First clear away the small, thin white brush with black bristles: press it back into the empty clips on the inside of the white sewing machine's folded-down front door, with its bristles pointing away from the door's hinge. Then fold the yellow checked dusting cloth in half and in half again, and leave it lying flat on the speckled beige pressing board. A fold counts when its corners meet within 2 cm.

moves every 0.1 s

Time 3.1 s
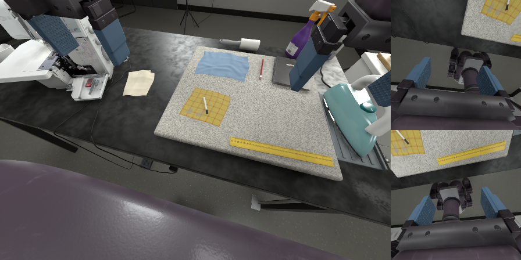C559 R550532286501600500596500473094e631510272 L458531307501600500596499473094e377516311

L500500500500500500460
L503502502500499500460e501498501
L507506504501498500460e503494502
L515513509502496500500e508493507
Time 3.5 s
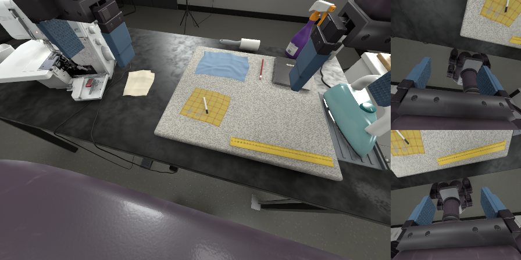C559 R550532286501600500596499473094e631510272 L460533309500600501597500475087e377515312

L524520514504494499500e517501516
L532526519505492499460e527512525
L537530521505491499461e532514527
L539532522506491499500e535516526
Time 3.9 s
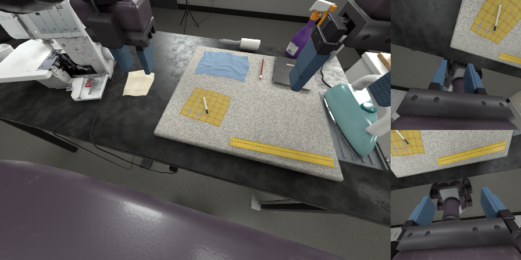C559 R550532286501600500596499473094e631510272 L474544316500600507599501487030e387518321

L539531522506491499500e536518524
L539532522506491499500e536513521
L539533523506491499500e537513518
L539532522506492499500e538518516
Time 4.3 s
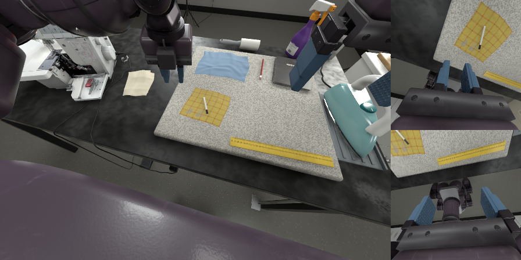C559 R550532286501600500596499473094e631510272 L490558325499599516600501500027e403524330

L539532522506493500500
L538533522506493500500
L536534521506493500500
L529536516505495499500
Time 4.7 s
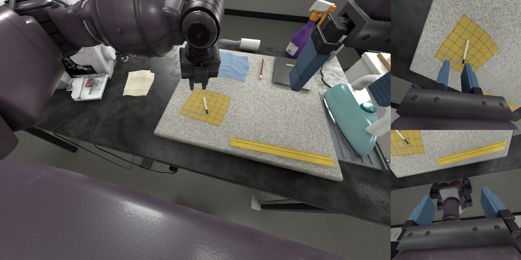C559 R550532286501600500596499473094e631510272 L506572334497597523600501510027e419533335

L520539511504497499500
L510535507
L504525503501499500500e503511499
L501513500
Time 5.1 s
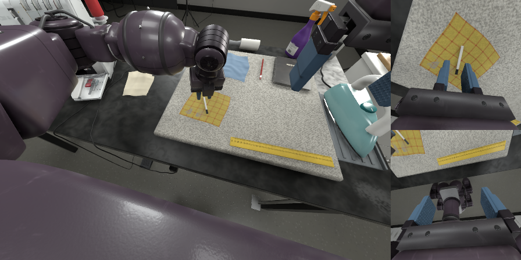C559 R550532286501600500596499473094e631510272 L509584336496597526599501512027e424541335

L501505500
hold
hold
L500501500
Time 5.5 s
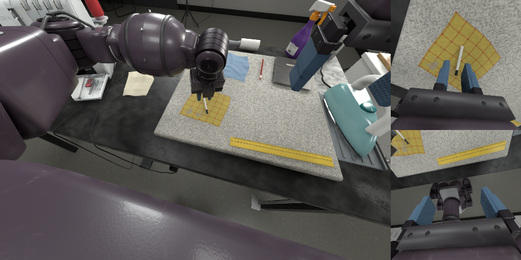C559 R550532286501600500596500473094e631510272 L510585336496597526599501512027e424541335

L501505500
L503511501
L506516501500501499500
L507519501
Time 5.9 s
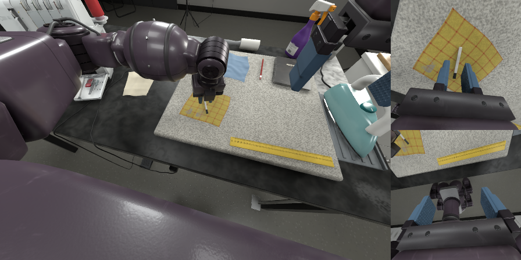C559 R550532286501600500596500473094e631510272 L511590337497597526599500511027e425544334

L504517501
L502513501
hold
L500502500
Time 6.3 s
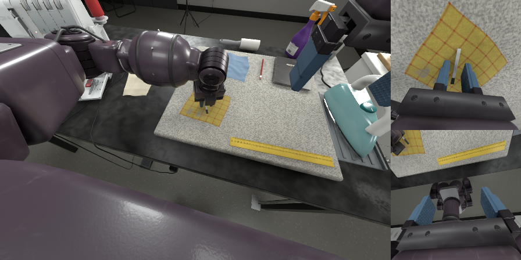C559 R550532286501600500596500473094e631510272 L512594337498597526599500511027e426547334

L500500500
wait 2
L500501500
L500502500
L500503500
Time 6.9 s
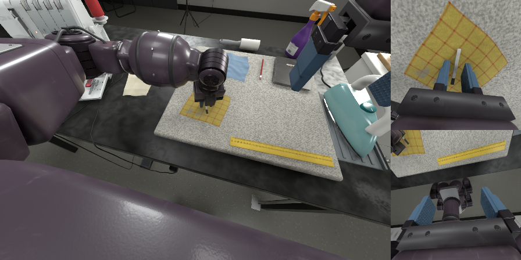C559 R550532286501600500596500473094e631510272 L512595337498597526599500511027e426547334

L500504500
L500504500
L500503500
L500502500
L500500500
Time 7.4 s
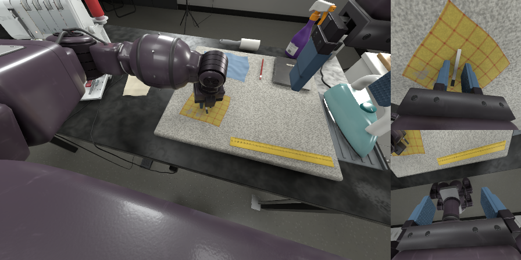C559 R550532286501600500596500473094e631510272 L512596337497597526599500511027e426548334

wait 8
L500500500500500500496
hold
L500500500500500500496
hold
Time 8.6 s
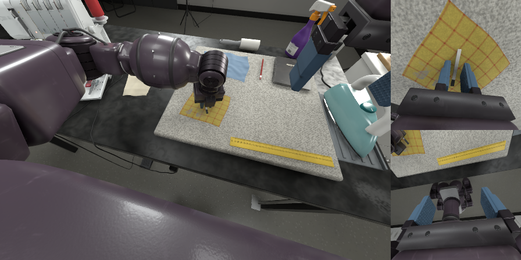C559 R550532286501600500596500473094e631510272 L512596337498597526599500511023e426548334

L500500500500500500496
hold
L500500500500500500496
hold
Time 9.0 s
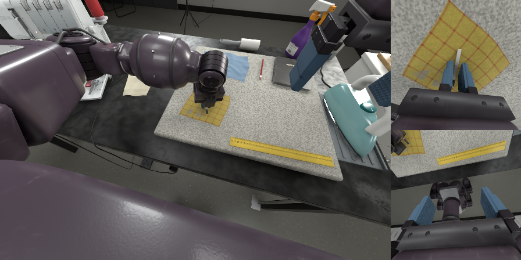C559 R550532286501600500596500473094e631510272 L512596337498597526599500511015e426548334

L500500500500500500496
hold
L500500500500500500497
hold
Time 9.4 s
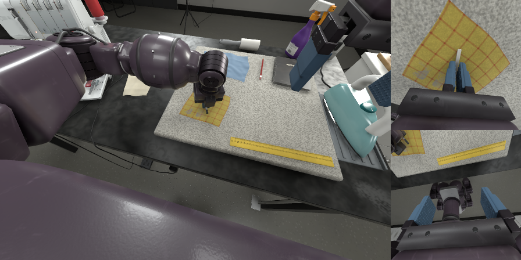C559 R550532286501600500596500473094e631510272 L512596337498597526599500511007e426548334

L500500500500500500497
hold
hold
L500500500500500500505
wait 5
L499494500
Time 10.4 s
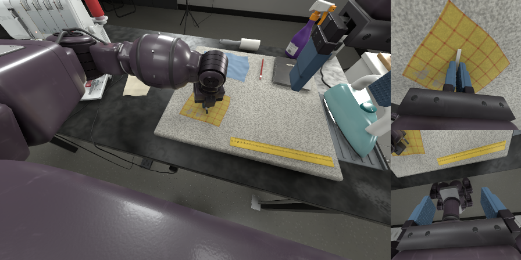C559 R550532286501600500596500473094e631510272 L512596337497597526599500511006e426548334

L497486501
L494474502
L488466502
L477464505
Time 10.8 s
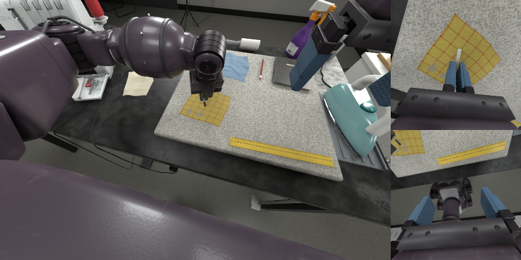C559 R550532286501600500596500473094e631510272 L508584338498597526599499511006e423543334

L464471508499500501500
L454483511498500501500e454479489
L450493512e449481484
L448498512499499500500e449483480
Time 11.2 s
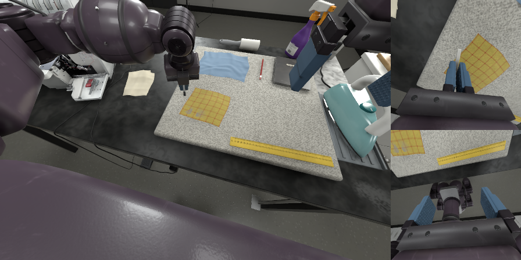C559 R550532286500600500596500473094e631510272 L489578343497597524599500511006e405535330

L448500511498499500500e450484477
L448500512e453482474
L448499512499500500500e456479471
L448499512499500500500
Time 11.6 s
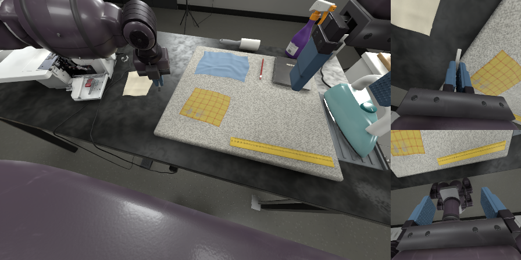C559 R550532286501600500596500473094e631510272 L467578348497597522599500512006e385527319

L448500512
L448500512499499500500
L448499512499499500500
L448498512499499500500
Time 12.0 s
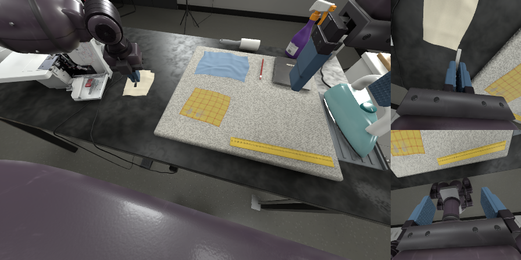C559 R550532286501600500596500473094e631510272 L445578353497598520599500512006e371517305

L449499512
L449500512498500500500
L448500512
L448499512499499500500
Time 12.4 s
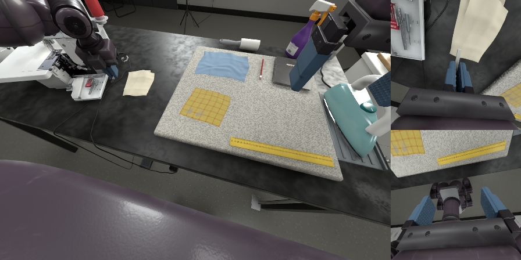C559 R550532286501600500596500473094e631510272 L424578358497598518599500512006e364507294

L448499512499499500500
L449503512
L453508511499500500500
L463518509
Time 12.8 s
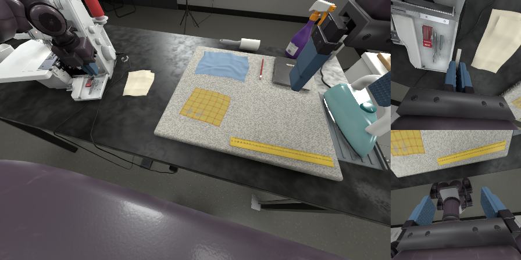C559 R550532286501600500596500473094e631510272 L403580362498599516599500513006e361500286

L474526506
L485526503
L493517502
L498508500
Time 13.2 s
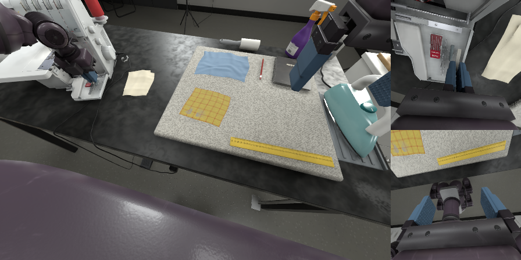C559 R550532286501600500596500473094e631510272 L397589364498599516599500513006e361503287

hold
hold
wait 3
L501500501
hold
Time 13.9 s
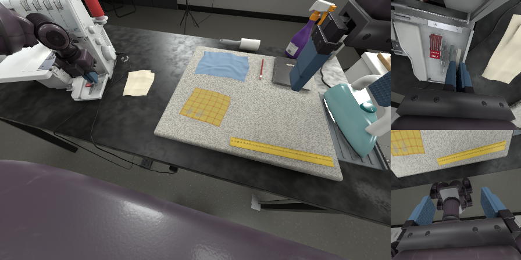C559 R550532286501600500596500473094e631510272 L398590364497599516599500513006e361503288

hold
hold
L500503500
L500506501500501500500
L500510502
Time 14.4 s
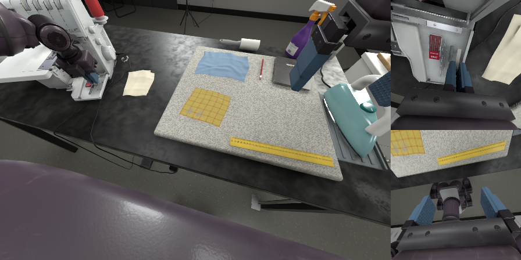C559 R550532286501600500596500473094e631510272 L398591364498599516599500513006e361504288

L501510502500501500500
L501509501
L500506500
hold
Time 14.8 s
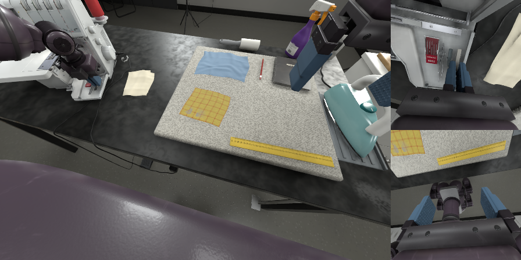C559 R550532286501600500596500473094e631510272 L398595364498599516599500512006e361506289

hold
hold
L500501501
L500502501500501499500
L500502500
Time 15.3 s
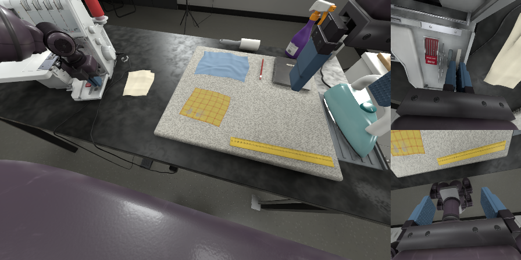C559 R550532286501600500596500473094e631510272 L398595365498599516599500511006e362507290

L500502500
hold
hold
hold
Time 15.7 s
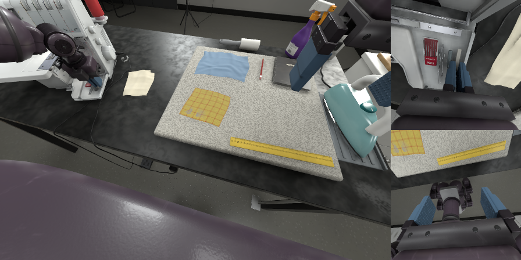C559 R550532286501600500596500473094e631510272 L398596365499599516599500511006e362507290

hold
L500500500500500500510
L500500500500500500506
hold
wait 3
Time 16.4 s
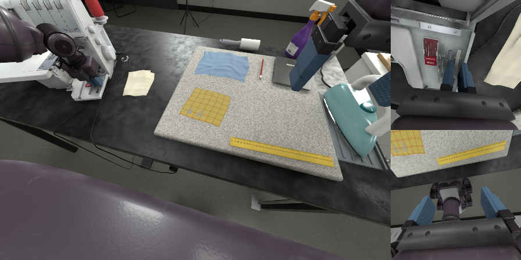C559 R550532286501600500596500473094e631510272 L398596365499599516599500511012e362507290

hold
hold
L500500500500500500488
hold
hold
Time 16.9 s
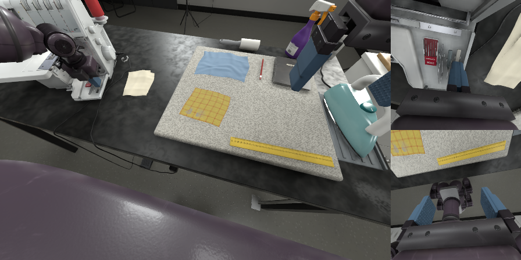C559 R550532286501600500596500473094e631510272 L398596365499599516599500511000e362507290

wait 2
L500501500
L499502500
L499503500
L500503500
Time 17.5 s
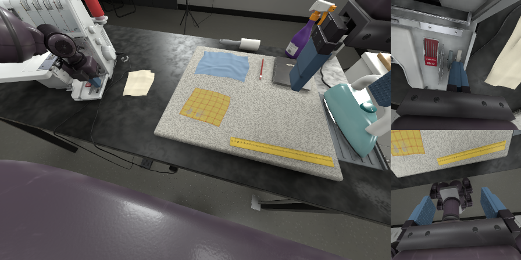C559 R550532286501600500596500473094e631510272 L398596365499599516599500511000e362507290

L501503500
L500503500
L500503500
L500500500
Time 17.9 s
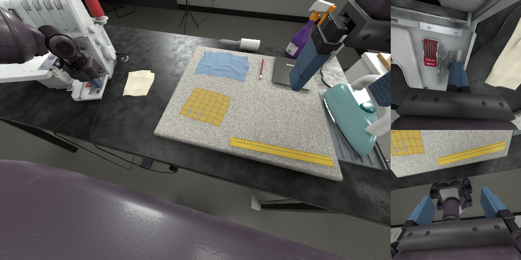C559 R550532286501600500596500473094e631510272 L398597365499599516599500511000e362508290

hold
hold
hold
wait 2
L501494500500500500530
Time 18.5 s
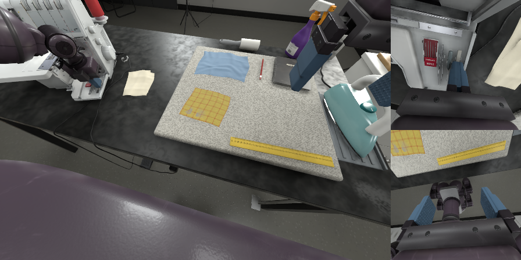C559 R550532286501600500596500473094e631510272 L398597365499599516599500511000e362507290

L503486499
L509474498500501500500
L516466497
L530470494498504500500
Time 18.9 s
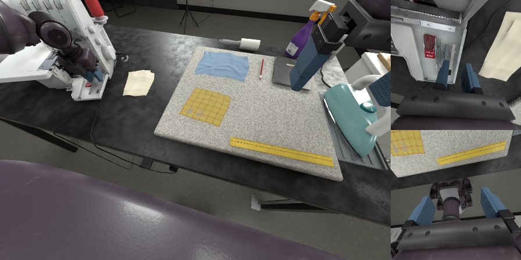C559 R550532286501600500596499473094e631510272 L401587364499599516599500510030e361503288

L543480490497506501500
L550492488497507501500
L553498488497508500500
L553500488497508500500
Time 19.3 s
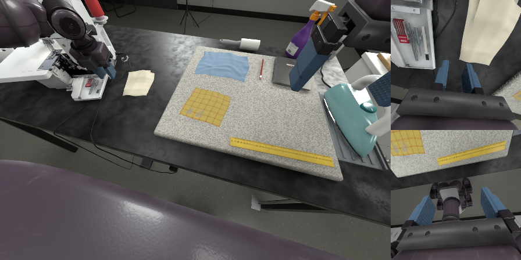C559 R550532286501600500596499473094e631510272 L421582359499599513600501500030e363508293

L554501489497508500500e514523526
L554501488497508500500
L554501488497509500500
L553501488497508501500
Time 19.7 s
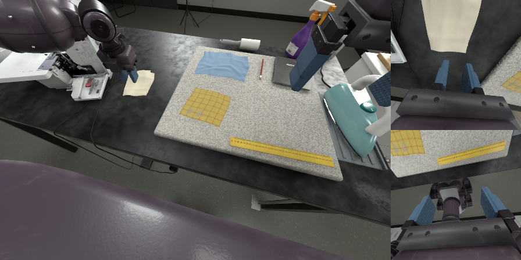C559 R550532286501600500596499473094e631510272 L444582354500600509599501488030e370518305

L553501488497508501500
L553501488497508500500
L553501488497508500500e535521529
L553501488497508500500e539518529
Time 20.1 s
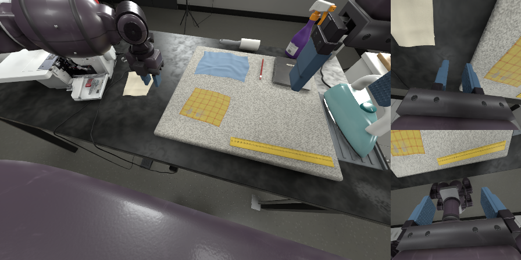C559 R550532286501600500596499473094e631510272 L466582349500600505597501477030e383529317

L554501488497508500500
L553502488497508500500
L551504489498508500500
L542514490499506500500
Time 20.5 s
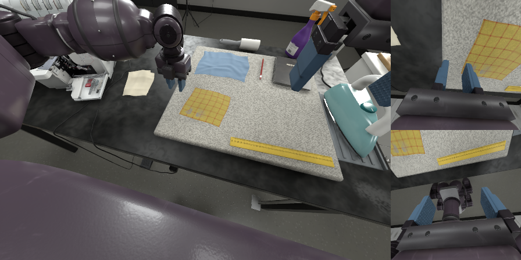C559 R550532286501600500596499473094e631510272 L488582344500600501594500465030e402537328

L532524493499504500500
L518524496499502500500
L509517498
L503508499
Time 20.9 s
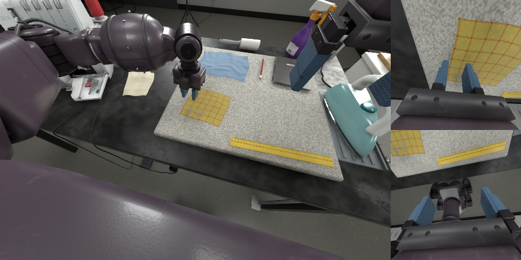C559 R550532286501600500596499473094e631510272 L498591342500600500592500462030e410544330

hold
hold
hold
hold
hold
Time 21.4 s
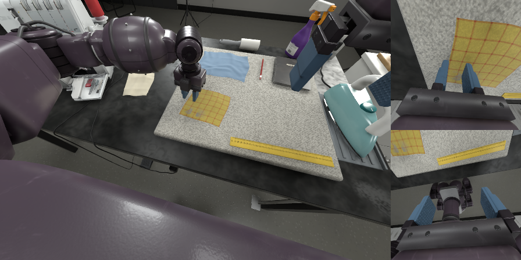C559 R550532286501600500596500473094e631510272 L498592342500600500592500462030e411544330

L499500500
hold
L499500500
hold
hold
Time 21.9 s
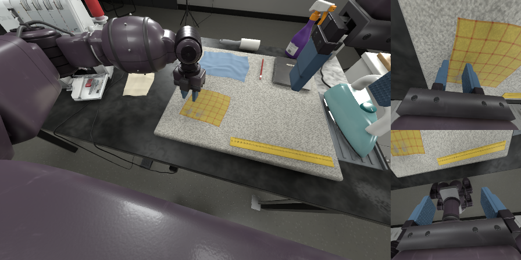C559 R550532286501600500596500473094e631510272 L497592342500600500592500462030e410544330

L500505500
L499510500e500501500
L499512500500501500500
L500510501
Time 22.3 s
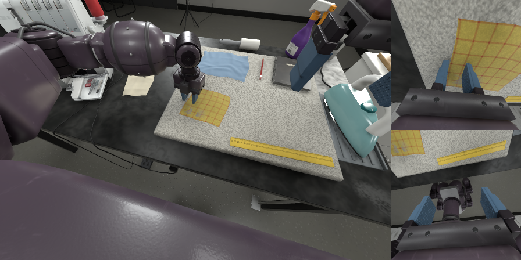C559 R550532286501600500596499473094e631510272 L497595342500600500592500461030e410544330

L500508500
L500506500
L500505500
L500504500
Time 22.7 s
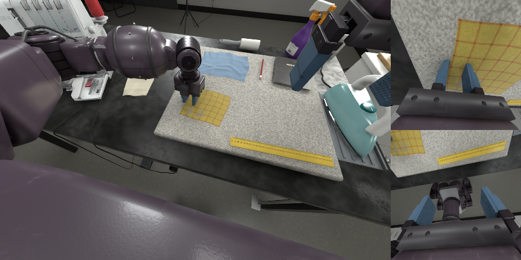C559 R550532286501600500596500473094e631510272 L497597342500600500592500461030e410546330

hold
hold
L500503500500500500493
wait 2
L500503500500500501504
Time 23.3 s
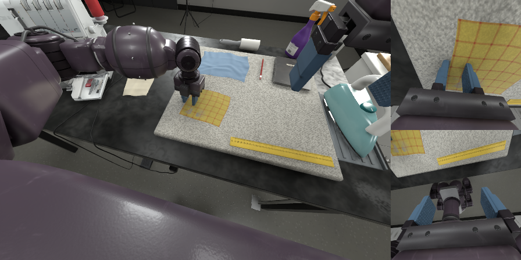C559 R550532286501600500596500473094e631510272 L497597342501600500592499461024e410546330

hold
L499502501500499501493
hold
L499503500500500500500
L499503500500500500504
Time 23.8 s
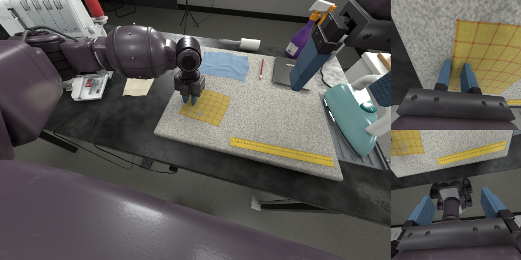C559 R550532286501600500596500473094e631510272 L497597342500600500592500461024e410546330

hold
L499503501500500501494
hold
hold
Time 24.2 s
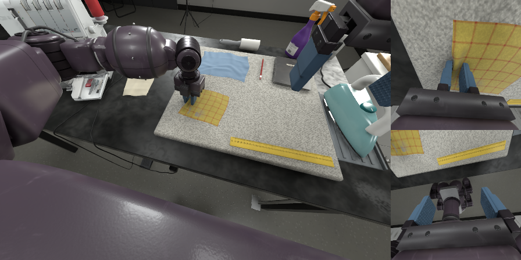C559 R550532286501600500596500473094e631510272 L497597342500600500592500461018e410546330

hold
L499503500500500500495
hold
L499503500500500501497
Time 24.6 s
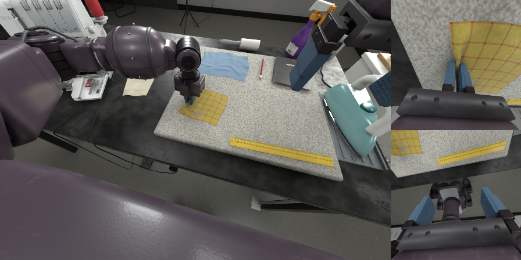C559 R550532286501600500596500473094e631510272 L498597342501600500592499461008e410546330

hold
hold
hold
L500495500
L502489500499499500500
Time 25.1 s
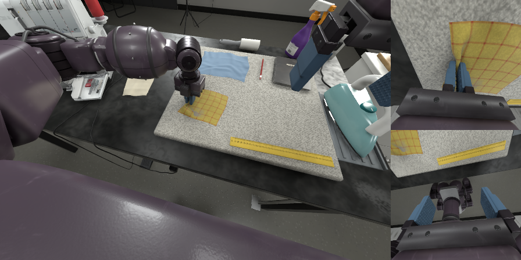C559 R550532286501600500596500473094e631510272 L497597342500600500592500461007e410546330

L505481499
L509477496500499501500
L516476493
L523480491
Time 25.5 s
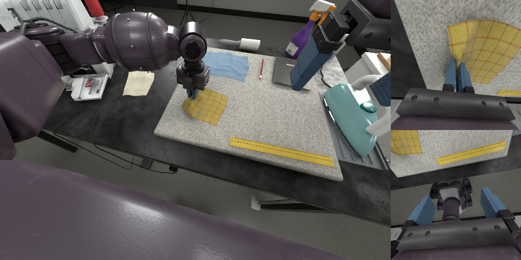C559 R550532286501600500596499473094e631510272 L501588340499600500593500462007e414543332

L528489489
L530497488
L529507488
L526513490
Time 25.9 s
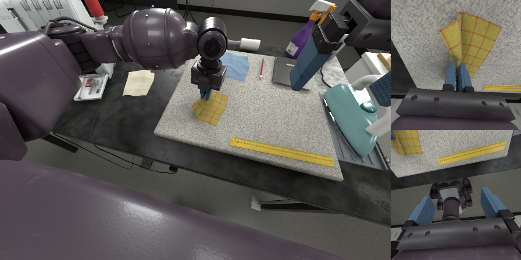C559 R550532286501600500596499473094e631510272 L513586335499600500593501462007e426544334

L521518491e520509501
L516519493
L511517495
L508514497
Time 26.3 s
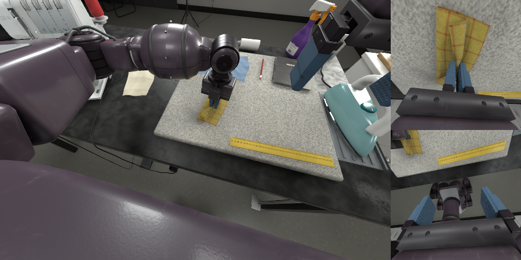C559 R550532286501600500596499473094e631510272 L521593332499600500593501462007e433548334

L504508499
L502503499
hold
L500500500
hold
L500500500500500500523
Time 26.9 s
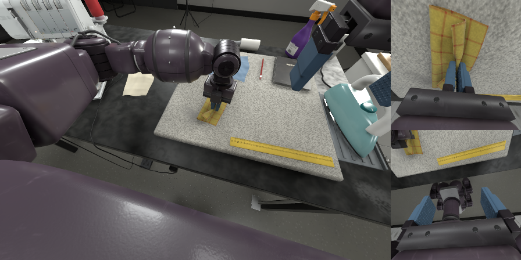C559 R550532286501600500596500473094e631510272 L522595332499600500593500462007e434550334

L500500500
hold
hold
hold
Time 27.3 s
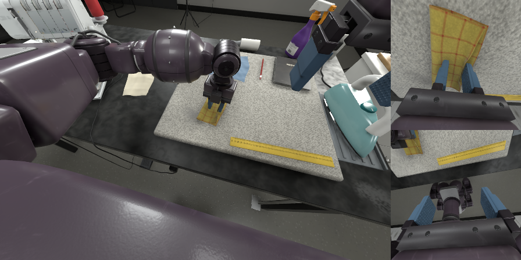C559 R550532286501600500596500473094e631510272 L522595332499600500593501462030e434550334

hold
hold
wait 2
L503502499500500499500
L506504497
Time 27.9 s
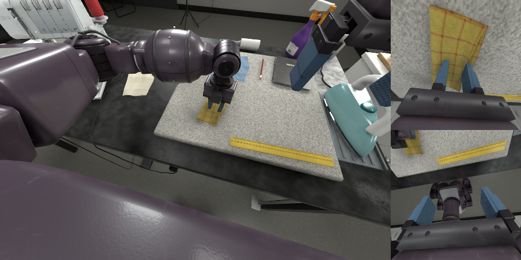C559 R550532286501600500596500473094e631510272 L522595332500600500593500462030e434550334

L510503495
L513500494
L514492494500501500500
L512484496500502500500
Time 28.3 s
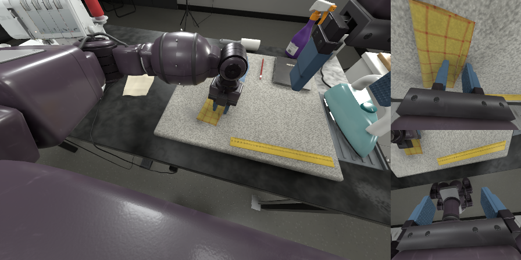C559 R550532286501600500596499473094e631510272 L527595329500600500592500462030e439551334

L508482502500511500500
L503485507500521500500
L499491511500528500500
L498497513500530499500e496488503
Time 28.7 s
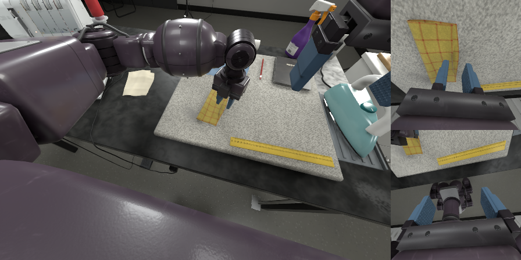C559 R550532286501600500596500473094e631510272 L529589332500600500579500439030e441546336

L497499514500531499500
L497499514500531500500
L497500513500531500500
L497499514500531500500
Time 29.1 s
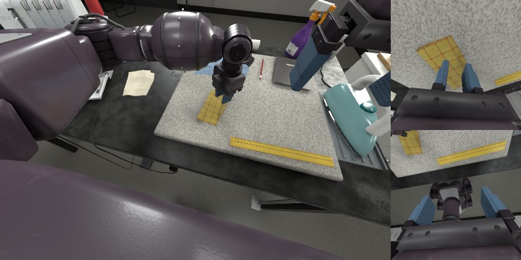C559 R550532286501600500596500473094e631510272 L528589337500600500545499411030e439543336

L497499513500531500500
L497499513500531500500
L497500513500531500500
L497499514501531499500e498491502
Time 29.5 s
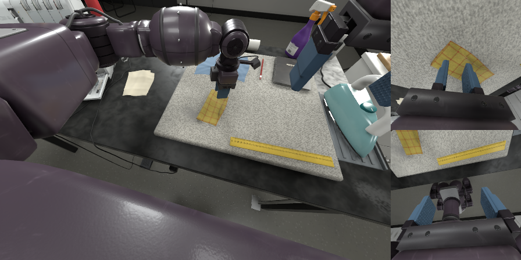C559 R550532286501600500596500473094e631510272 L526588343500600499501499400030e438540337

L497500513501529499500
L498502511500526500500
L499507507500518500500
L500509504500510500500
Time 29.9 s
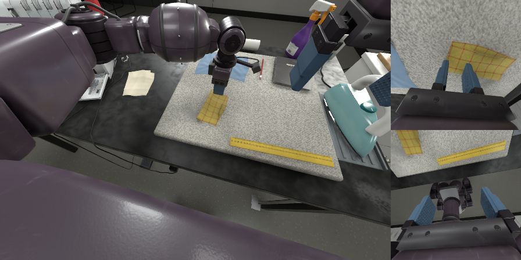C559 R550532286501600500596500473094e631510272 L526589348501600500465500406030e438539337

L499506501500504500500
hold
L500500500
hold
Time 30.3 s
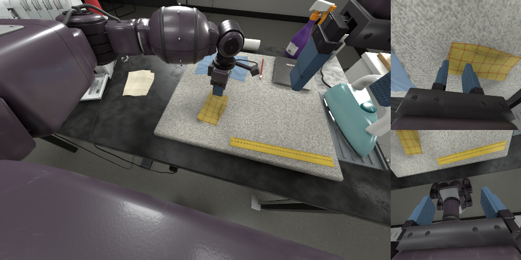C559 R550532286501600500596500473094e631510272 L525591348501600500462500408030e438539337

hold
hold
L500504501
L501509503
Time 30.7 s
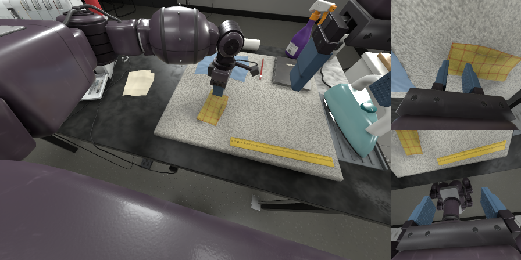C559 R550532286501600500596500473094e631510272 L526591348501600500462500408030e438540337

L501513504
L502512504501500501500
L501510502
L500507500
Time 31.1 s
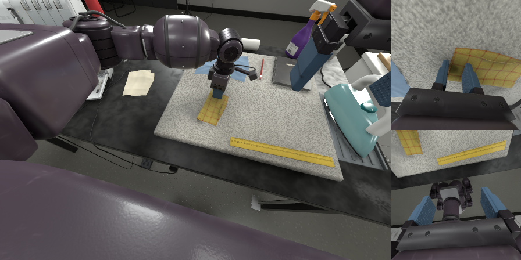C559 R550532286501600500596500473094e631510272 L526596349499600500462500408030e439542337

L500506500
L500504500
L500503500
hold
hold
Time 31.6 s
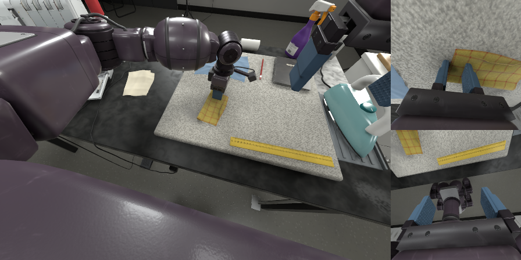C559 R550532286501600500596500473094e631510272 L526597350500600500462500408030e439543337

L500503500500500500493
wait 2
L500503500500500500504
hold
L500503500501500500493
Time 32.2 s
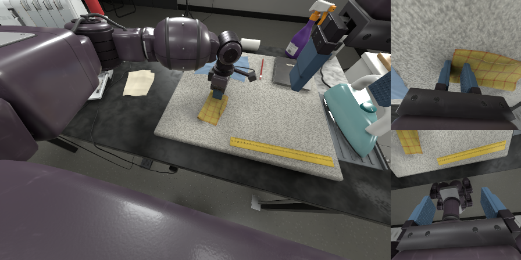C559 R550532286501600500596500473094e631510272 L526597349500600500462500408023e439543337

hold
hold
L500503500500500500500
L500503501500500500493
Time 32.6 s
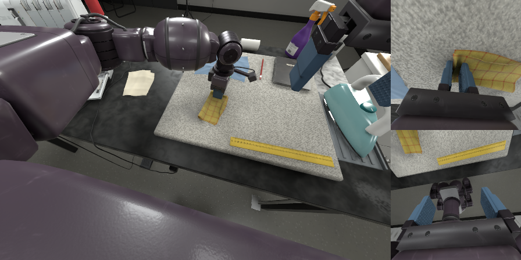C559 R550532286501600500596500473094e631510272 L526597349500600500462500408017e439543337

hold
L500503500500500500497
hold
L500503500500500500497
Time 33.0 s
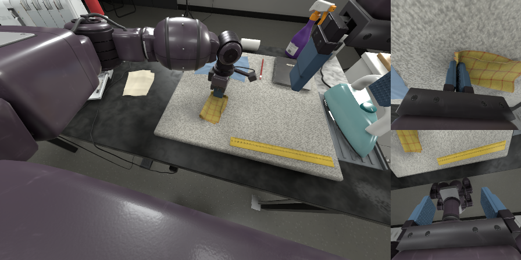C559 R550532286501600500596500473094e631510272 L526597349500600500462500408005e439543337

hold
hold
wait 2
L499496499500500500504
L498492498
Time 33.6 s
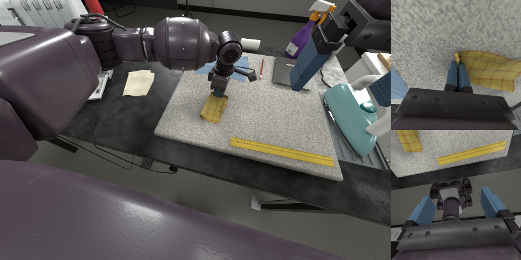C559 R550532286501600500596500473094e631510272 L526597349500600500462500408003e439542337

L498484496
L497479492
L495478487
L492481482
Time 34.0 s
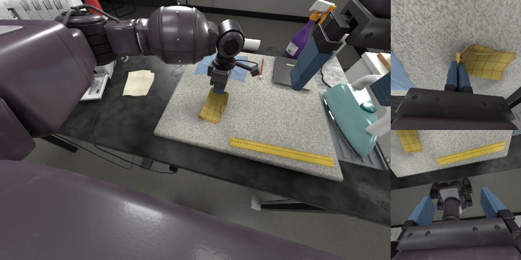C559 R550532286501600500596500473094e631510272 L524589346500600501462501408003e437539337

L490485477
L489490474
L489498472
L489505473
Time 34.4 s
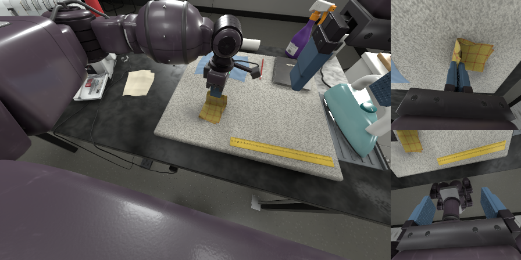C559 R550532286501600500596500473094e631510272 L520584336500600501462501408003e432538337

L489510475
L490513478e492505498
L492515482
L494516485
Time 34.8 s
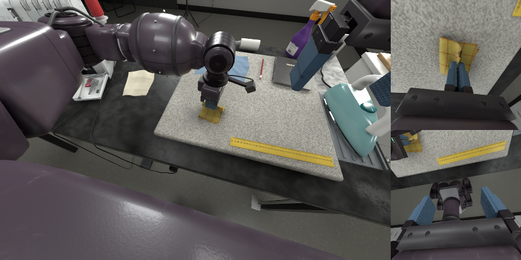C559 R550532286501600500596500473094e631510272 L516589326500600501462501408003e428540336

L495515488
L497511492
L498505495
L499502498
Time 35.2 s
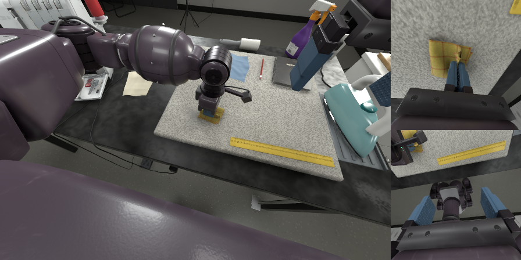C559 R550532286501600500596500473094e631510272 L515594322500600500462501408003e427543335

hold
hold
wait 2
L501501500
hold
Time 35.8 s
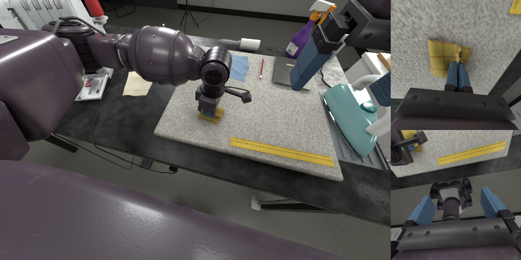C559 R550532286501600500596500473094e631510272 L515594322500600500462500408003e427543335

hold
hold
L500500500500500500527
hold
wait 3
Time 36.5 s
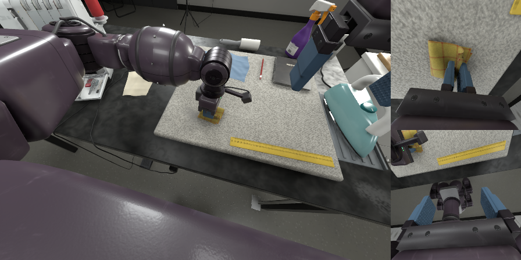C559 R550532286501600500596500473094e631510272 L515594322500600500462500408018e428543335

hold
hold
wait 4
L498500497
L496501493499500500500
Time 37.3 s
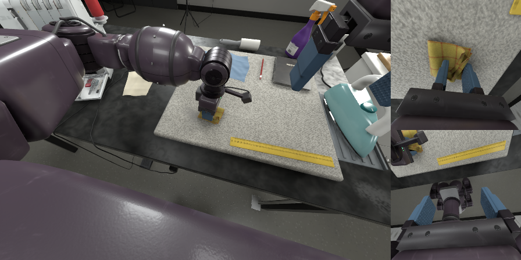C559 R550532286501600500596500473094e631510272 L515594322500600500462500408030e427543335

L494501491
L494502490
L495502490
L496503490
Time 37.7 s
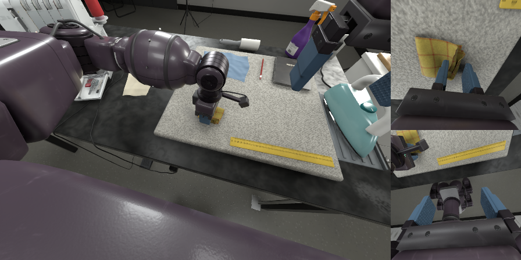C559 R550532286501600500596500473094e631510272 L512595318500600500462500408030e426544334

L496504491
L497505493
L498505495
L499505497
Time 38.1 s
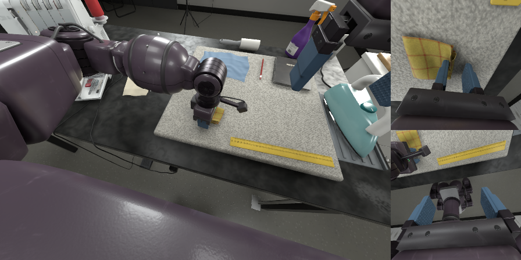C559 R550532286501600500596500473094e631510272 L511596315500600500462500408030e425546334

L499504498
hold
hold
hold
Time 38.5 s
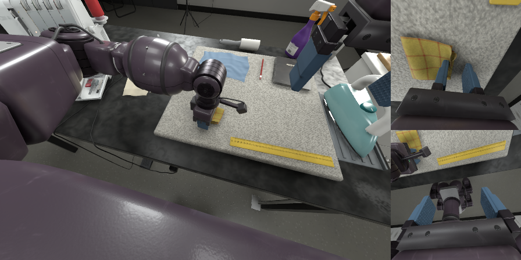C559 R550532286501600500596500473094e631510272 L511597315500600500462501408030e425546334

L499497499
L499489499
L498477501
L495467502
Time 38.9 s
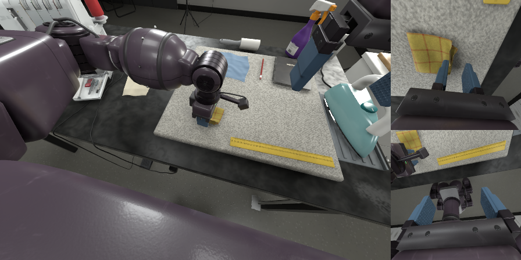C559 R550532286501600500596500473094e631510272 L510590315500600500462500408030e424543334

L487463504
L477464506
L466467509e465471495
L461469510e458470490
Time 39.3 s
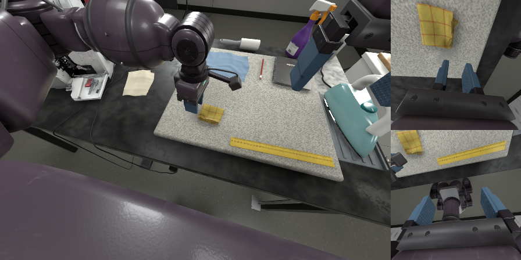C559 R550532286501600500596500473094e631510272 L499575318500600500462500408030e415533334

L461473509
L465476508
L474483506
L484490505
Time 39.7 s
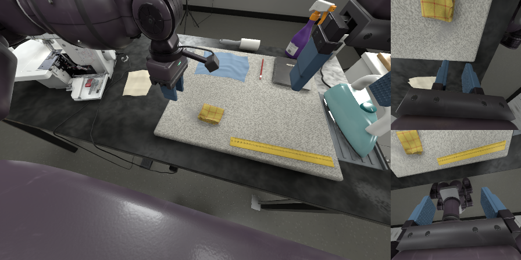C559 R550532286501600500596500473094e631510272 L486567321500600500462500408030e399524328

L493495502
hold
hold
hold
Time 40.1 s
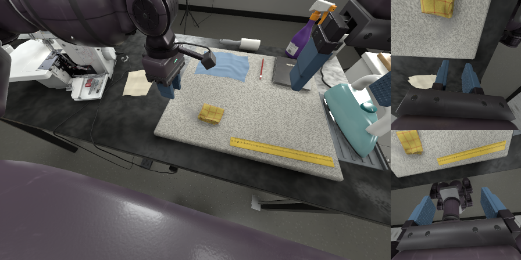C559 R549532286501600500596500473094e631510272 L485566321500600500462500408030e397522327

hold
hold
hold
hold
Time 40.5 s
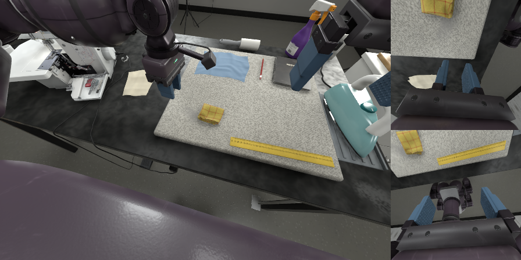C559 R549532286501600500596500473094e631510272 L485566321500600500462500408030e397522327

hold
hold
hold
hold
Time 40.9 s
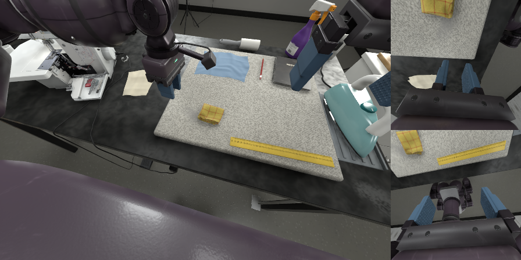C559 R549532286501600500596500473094e631510272 L485566321500600500462500408030e397522327

done
